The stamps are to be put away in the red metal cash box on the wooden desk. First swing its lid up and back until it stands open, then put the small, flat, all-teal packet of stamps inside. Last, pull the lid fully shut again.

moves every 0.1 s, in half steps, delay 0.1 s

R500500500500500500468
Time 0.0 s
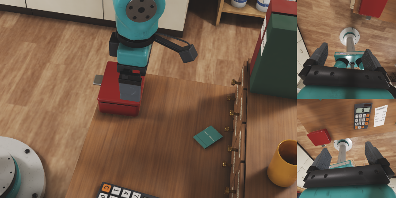C549 R500651396500600500484500401094 L463637506500600500484500401094

R493510513500500498500
R483524532500500496500
R470538551499498492500
R461550563499498490500
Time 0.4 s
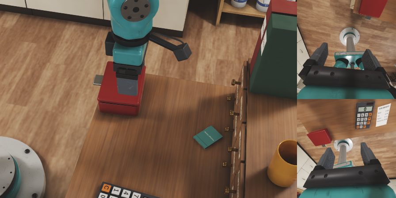C549 R496656402503600500485500401064 L463637506500600500484500401094

R456560576499500490500
R455568586499500488500
R451570588499498488500
R445568589499498488500
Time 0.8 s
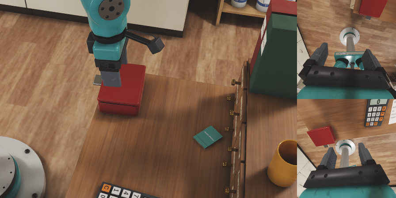C549 R486670420512599499485500401062 L463637506500600500484500401094

R443568591499498488500
R443566591499498486500
R447566591499498486500
R447566591499498488500
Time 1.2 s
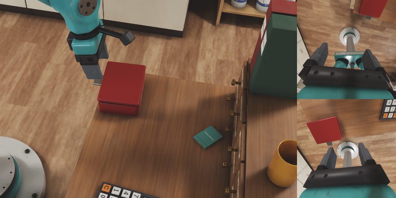C549 R474684439522598497487500401062 L463637506500600500484500401094

R449566586499498488500
R454562576499498488500
R461562567499498490500
R471566561501500492500
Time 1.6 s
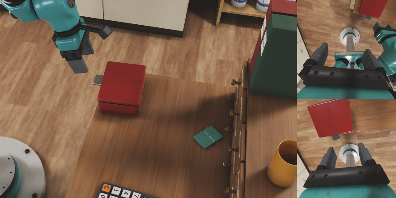C549 R463698457529595496488499401062 L463637506500600500484500401094

R482568550501500492500
R497566534
R508560519500500496500
R515550507
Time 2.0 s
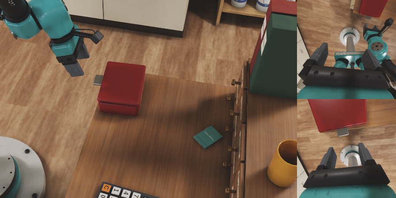C549 R461711465533594496488500401062 L463637506500600500484500401094

R514536499
hold
hold
hold
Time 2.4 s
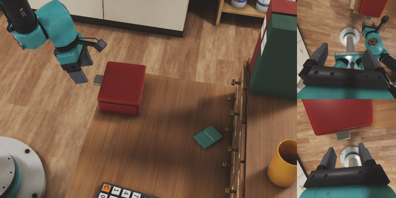C549 R463717465534594496488500401062 L463637506500600500484500401094

hold
R516514499500498500490
R530528500
R530536500
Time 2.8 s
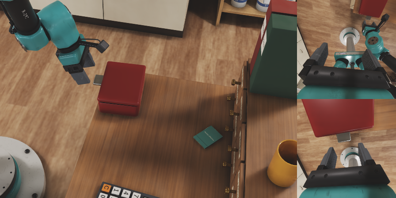C549 R466720465534594496489500401052 L463637506500600500484500401094

R522534502
R514530499
R510522499
R504512500
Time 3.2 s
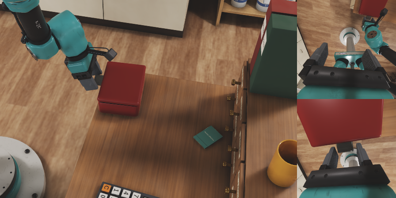C549 R470726465534594496489500401052 L463637506500600500484500401094

hold
hold
R500500500500500500486
hold
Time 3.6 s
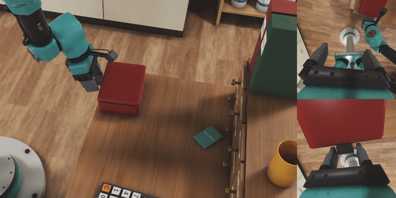C549 R470727465534594496489500401048 L463637506500600500484500401094

hold
hold
hold
hold
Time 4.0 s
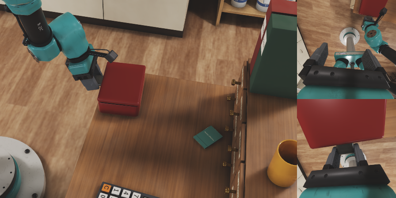C549 R470727465534594496489500401040 L463637506500600500484500401094

R502480498500500504500 L492500521
R504462498501500510500 L485500541
R508452499501500512500 L482498548
R512452499501502514500 L485500541
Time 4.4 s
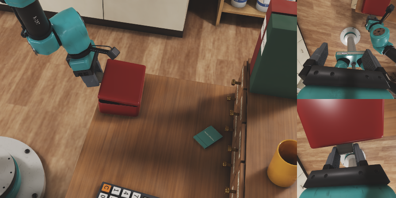C549 R470721464528596497489500401040 L461637513500600500484500401094

R514450499501502514500 L485498539
R518450497501500514500 L487500535
R520454496501500512500 L490500531
R524452496501500514500 L490500529
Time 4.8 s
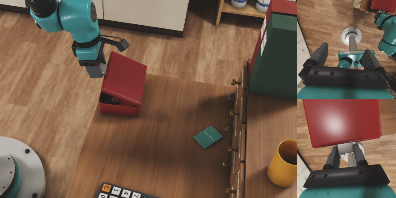C549 R473712464519598498489500401040 L458637520500600500484500401094

R532450499501500516500 L490500527
R540450501501502518500 L490498525
R546452498501500518500 L495500514
R552456498503500518500
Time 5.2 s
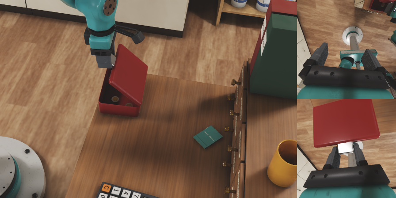C549 R482700463504600500488500401040 L456637526500600500484500401094

R556464495503500518500
R556470495501500518500
R556478495501498518500 L500500500
R554486496501498516500
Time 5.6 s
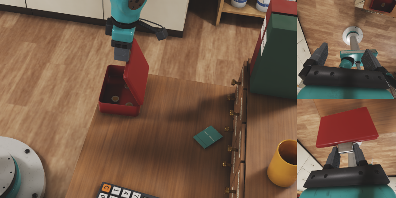C549 R493693462490600501488500401040 L456637526500600500484500401094

R552490494501500514500
R546496494501500512500
R542500495501500510500
R538502493503500510500
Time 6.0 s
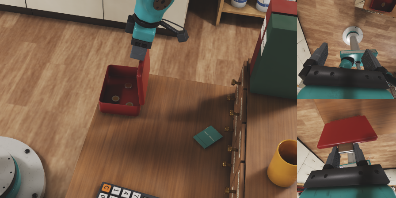C549 R502691461482598502489500401040 L456637526500600500484500401094

R532504493501500508500
R526506496501500508500
R520506496500500506500
R516506497500500504500 L500500500
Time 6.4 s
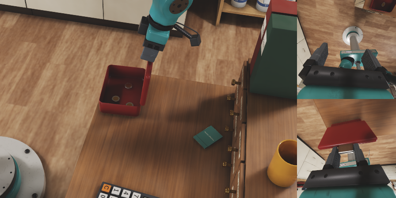C549 R509691460475597503489501401040 L456637526500600500484500401094

hold
R504504500
hold
hold
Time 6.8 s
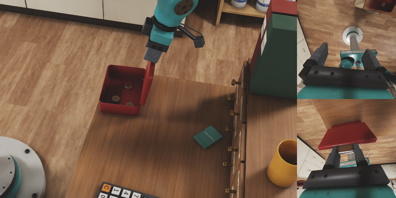C549 R510692460474597503489500401040 L456637526500600500484500401094

R498502500500500502512
hold
hold
hold
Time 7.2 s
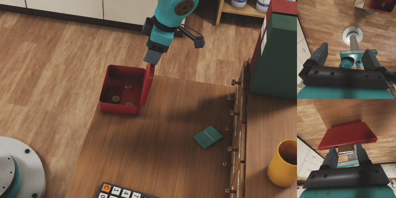C549 R510692460473596503489500401052 L456637526500600500484500401094

R502496498500500498510
R508476495
R511458493502496498504
R503450482505482492500
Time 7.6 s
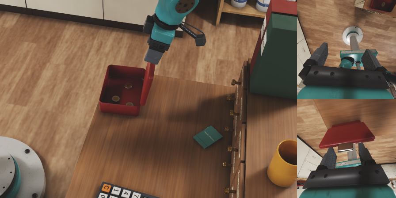C549 R512687459475597504490501401065 L456637526500600500484500401094

R499460466509470483504
R517490438510462479500
R541520414508458477503
R556540403506458477500
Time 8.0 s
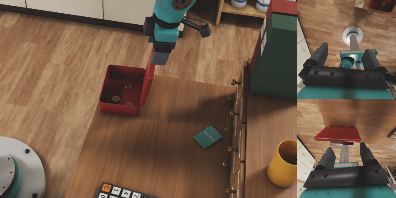C549 R514684449486599505513507401072 L456637526500600500484500401094

R564548402506460479503
R570552402504462480500
R571554408502466480500
R570566422500468480500
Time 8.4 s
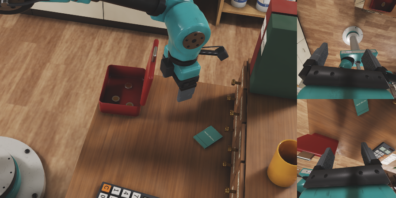C549 R528694428499600507543506410075 L456637526500600500484500401094

R565578438501472482503
R559588461499478486500
R549592484499486492500
R538588503500494496500
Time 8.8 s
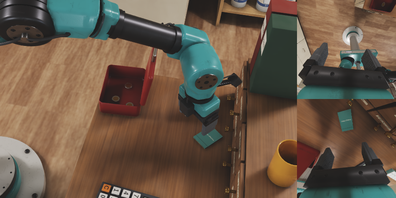C549 R542711417509599508560501420078 L456637526500600500484500401094

R527578510
R521568512500500498500
R519560512
R515550513
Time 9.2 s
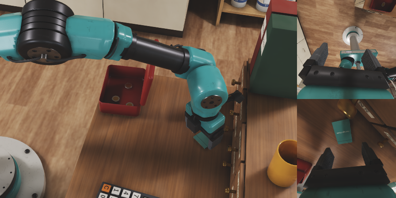C549 R548728419510599508561500421078 L456637526500600500484500401094

R511538509
R506518505
hold
hold
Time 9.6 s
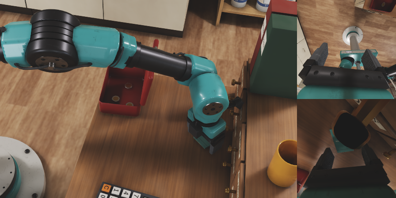C549 R549734420510599508561500421078 L456637526500600500484500401094

R500500500
hold
R498504502
R498508504
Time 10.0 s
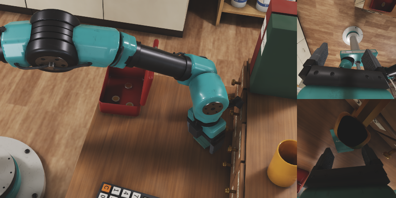C549 R549734420510599508561500421078 L456637526500600500484500401094

R498510504
R498510504
R498510504
R500510502
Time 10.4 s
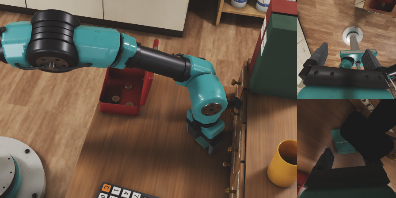C549 R549736421510599508561500421078 L456637526500600500484500401094

R500512500
R500512500
R500512500
R500500500
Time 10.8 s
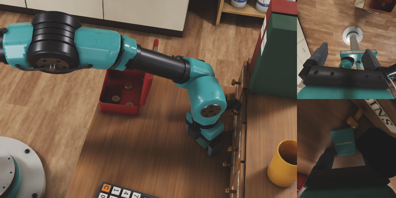C549 R549737421510599508561500421078 L456637526500600500484500401094

hold
hold
hold
hold
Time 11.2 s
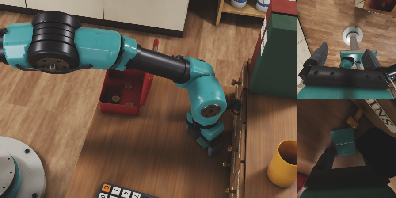C549 R549737421510599508561500421078 L456637526500600500484500401094

hold
hold
hold
R500500500500500500468
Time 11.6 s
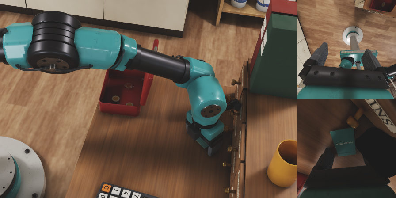C549 R549737421510599508561500421078 L456637526500600500484500401094

hold
hold
hold
hold
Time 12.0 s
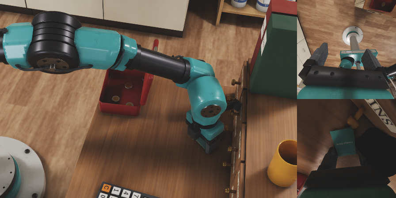C549 R549737421510599508561500421054 L456637526500600500484500401094

hold
hold
R500500500500500500496
hold
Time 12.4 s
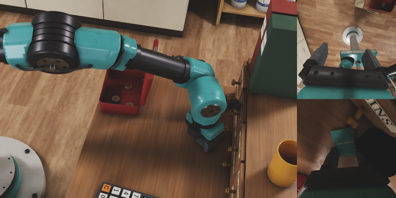C549 R549737421510599508561500421049 L456637526500600500484500401094

hold
hold
hold
R488480501
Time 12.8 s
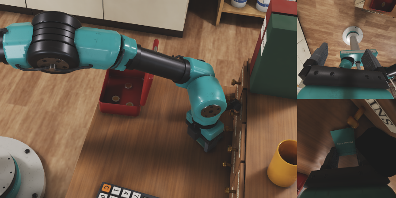C549 R549737421510599508561500421049 L456637526500600500484500401094

R474458502500502500500
R456442500500506498500
R437440495500512500500
R419438489500520502500
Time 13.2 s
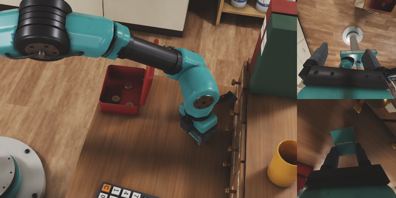C549 R542728421511599508558500419049 L456637526500600500484500401094

R404446484500528502500
R392456485498532502500
R387464489500534502500
R388474501500534502500
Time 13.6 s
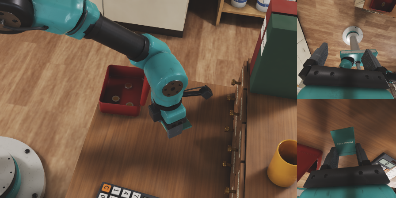C549 R517716418512599504537499407049 L456637526500600500484500401094

R387482511500532502500
R388492525500530500500
R391496537500530500500
R404500556500530500500
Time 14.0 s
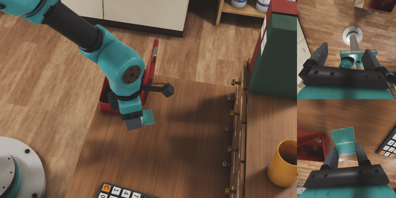C549 R493714423513599501514499401049 L456637526500600500484500401094

R422502575502528500500
R453504592502524500500
R480504604500518500500
R502506602500512500500
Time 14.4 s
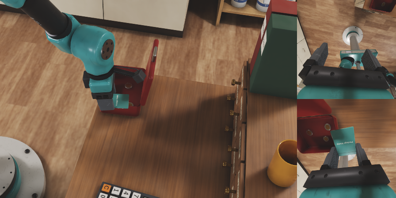C549 R481714442513599499496499400049 L456637526500600500484500401094

R516506593502510500500
R518512579502508500500
R517516563500506500500
R518522543
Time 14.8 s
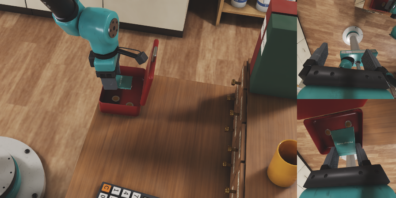C549 R484717459513599498489500401049 L456637526500600500484500401094

R516526525500502500500
R511518509
hold
R500500500
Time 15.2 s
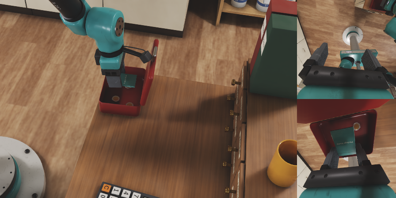C549 R487720463513599498488500401049 L456637526500600500484500401094

hold
R500504500
R500520500
R502538498
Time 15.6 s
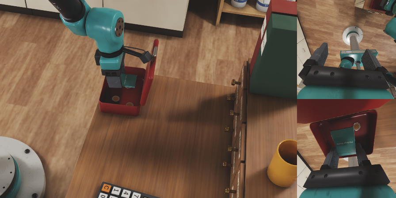C549 R487722463513599498489500401049 L456637526500600500484500401094

R502544498502500500500
R502540498
R502534500
R500530498
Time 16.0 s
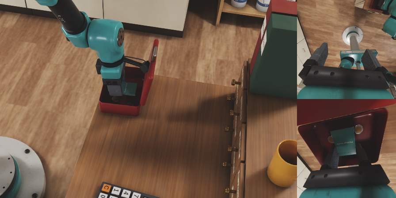C549 R487731462513599499489500401049 L456637526500600500484500401094

R498524500
R498518500500500500514
hold
hold
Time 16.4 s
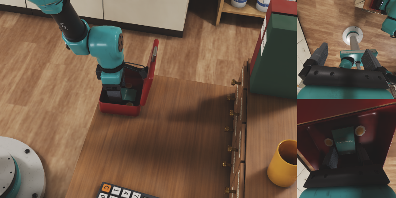C549 R487735462513599499489500401062 L456637526500600500484500401094

R500500500
hold
hold
R500480500
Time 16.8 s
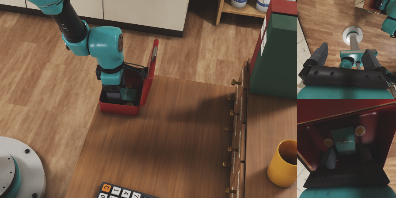C549 R487735462513599499489500401063 L456637526500600500484500401094

R500456500
R500434502
R502422502
R506412500500500506500
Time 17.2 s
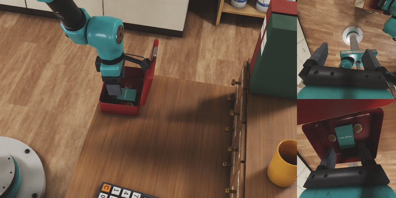C549 R487724463513599499489500401063 L456637526500600500484500401094

R510408499501500514500
R514406499502500520500
R520404496502500528500
R522406498503500532500
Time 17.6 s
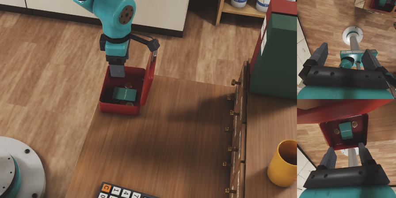C549 R490701462500600501488500401063 L456637526500600500484500401094

R522414500503500532500
R522428498502500526500
R526440494502500522500
R531458491501500516500
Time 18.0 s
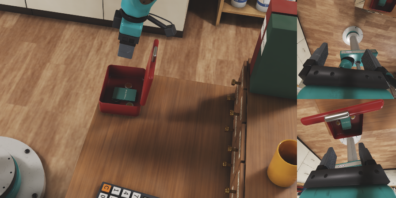C549 R494686462482598503489501401063 L456637526500600500484500401094

R536478493501500510500
R528490496500500506500
hold
hold
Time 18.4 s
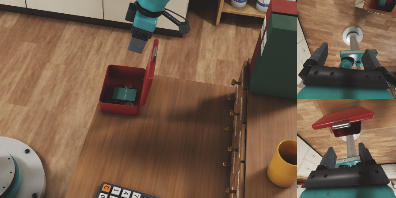C549 R500681461475597504489501401063 L456637526500600500484500401094

R504502500498500500489
R518514499
R534530497
R536538495500502500500
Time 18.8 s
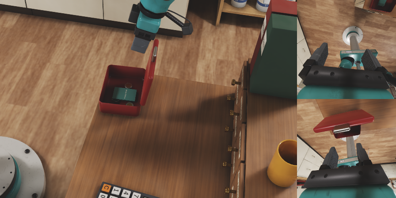C549 R503683460475597503489500401052 L456637526500600500484500401094

R530536496
R520532498
R512526501
R506514502
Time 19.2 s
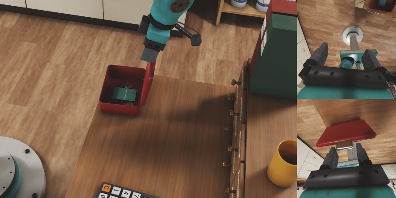C549 R509691460475597503488500401052 L456637526500600500484500401094

hold
hold
R500500500500500500487
hold
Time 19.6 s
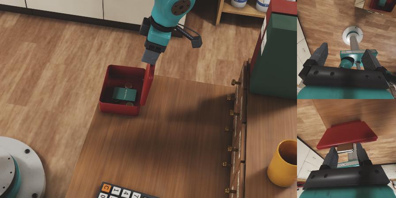C549 R509692460475597503488500401048 L456637526500600500484500401094

hold
hold
hold
hold
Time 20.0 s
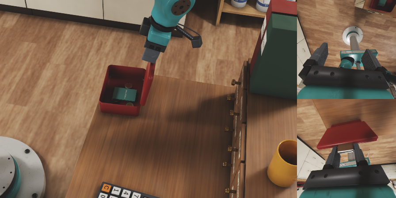C549 R509692460475597503488500401040 L456637526500600500484500401094

R482498501500500494500
R462498503499500488500
R444500505497500484500
R434506507497500482500
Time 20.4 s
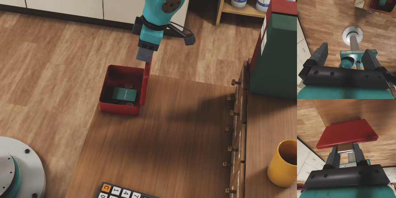C549 R502692461483598502488500401040 L456637526500600500484500401094

R428512508498500480500
R431518510498500480500
R433528510496500480500
R434536507496500478500
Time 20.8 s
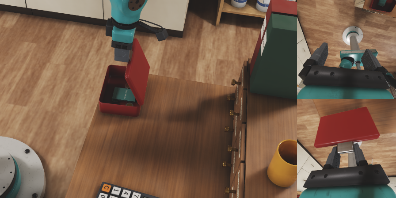C549 R487696463498600500488500401040 L456637526500600500484500401094

R440544505496500478500
R448548504496500480500
R458550505497500484500
R466548505499500484500
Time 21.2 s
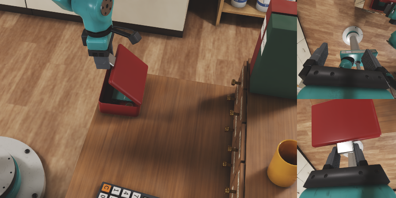C549 R476707464513599498488499401040 L456637526500600500484500401094

R474548504499500484500
R478548504499500486500
R484546503499500488500
R488542501499500488500
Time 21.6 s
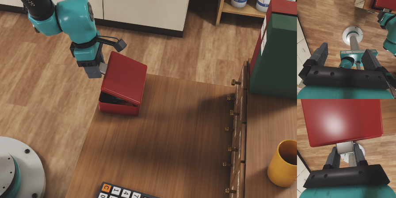C549 R471715465523597497488500401040 L456637526500600500484500401094

R492540501499498490500
R496534500499498490500
R498528500499500492500
R500522498500500494500
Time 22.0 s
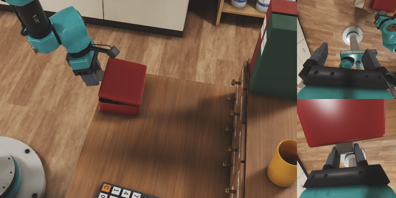C549 R470724465531595496488500401040 L456637526500600500484500401094

R500518498500500496500
R502514498500500496500
R502510498
R500506498500500498500
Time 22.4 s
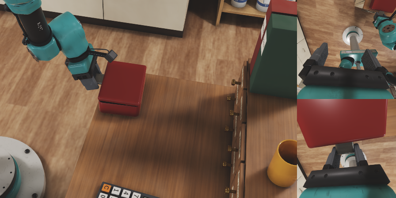C549 R469727465534594496488500401040 L456637526500600500484500401094

R500506498
R500506498
R500506498
R500504500500500498500
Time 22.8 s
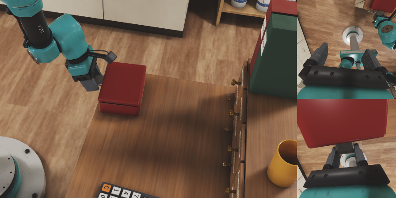C549 R469728465535594496488500401040 L456637526500600500484500401094

R502504500
R502506500
R500508500
R500508500500500498500
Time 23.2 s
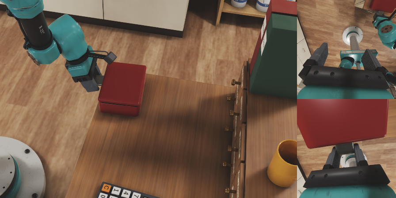C549 R470729465536593496488500401040 L456637526500600500484500401094

hold
R500506500
hold
hold
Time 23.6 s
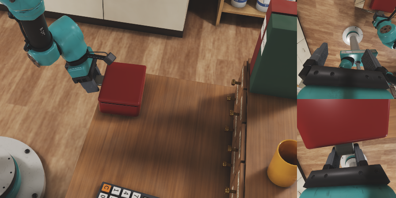C549 R470730465537593496488500401040 L456637526500600500484500401094

R502504500500500500510
hold
hold
hold
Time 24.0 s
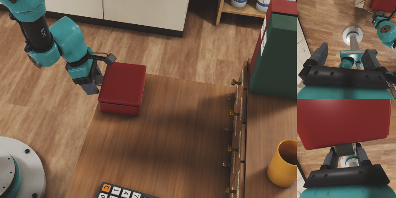C549 R470730465537593496488500401050 L456637526500600500484500401094

R500498500500500500516
R490488503
R478470504
R466452505
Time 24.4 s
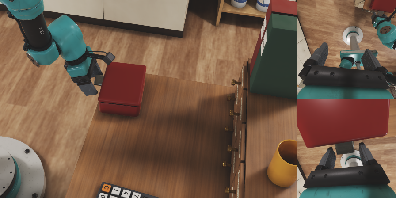C549 R468727465537593496488500401066 L456637526500600500484500401094

R460442505
R456436506
R458438503
R462442503
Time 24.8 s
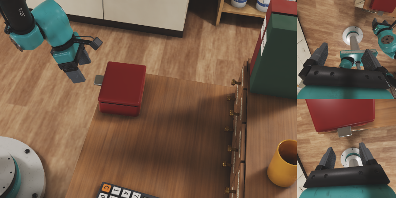C549 R459714466537593496488500401066 L456637526500600500484500401094

R468450503
R472456502
R478462504
R486476503
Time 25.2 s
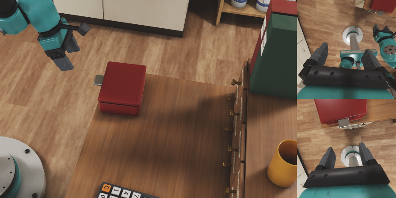C549 R452704467537593496488500401066 L456637526500600500484500401094

R496490502
hold
R500500500
hold
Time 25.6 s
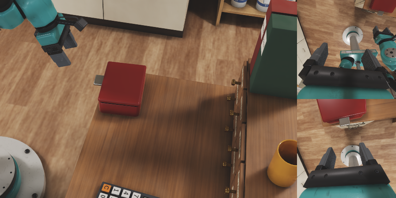C549 R452703467537593496488500401066 L456637526500600500484500401094

hold
hold
hold
hold
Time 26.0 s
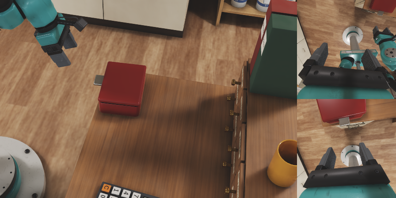C549 R452703467537593496488500401066 L456637526500600500484500401094

hold
hold
hold
hold
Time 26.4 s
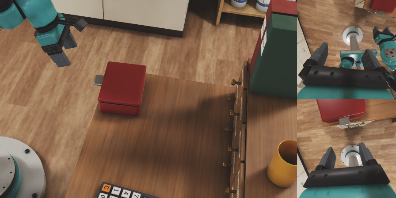C549 R452703467537593496488500401066 L456637526500600500484500401094

hold
hold
hold
hold
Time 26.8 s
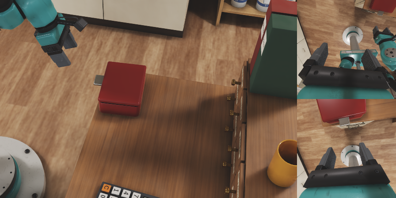C549 R452703467537593496488500401066 L456637526500600500484500401094

done
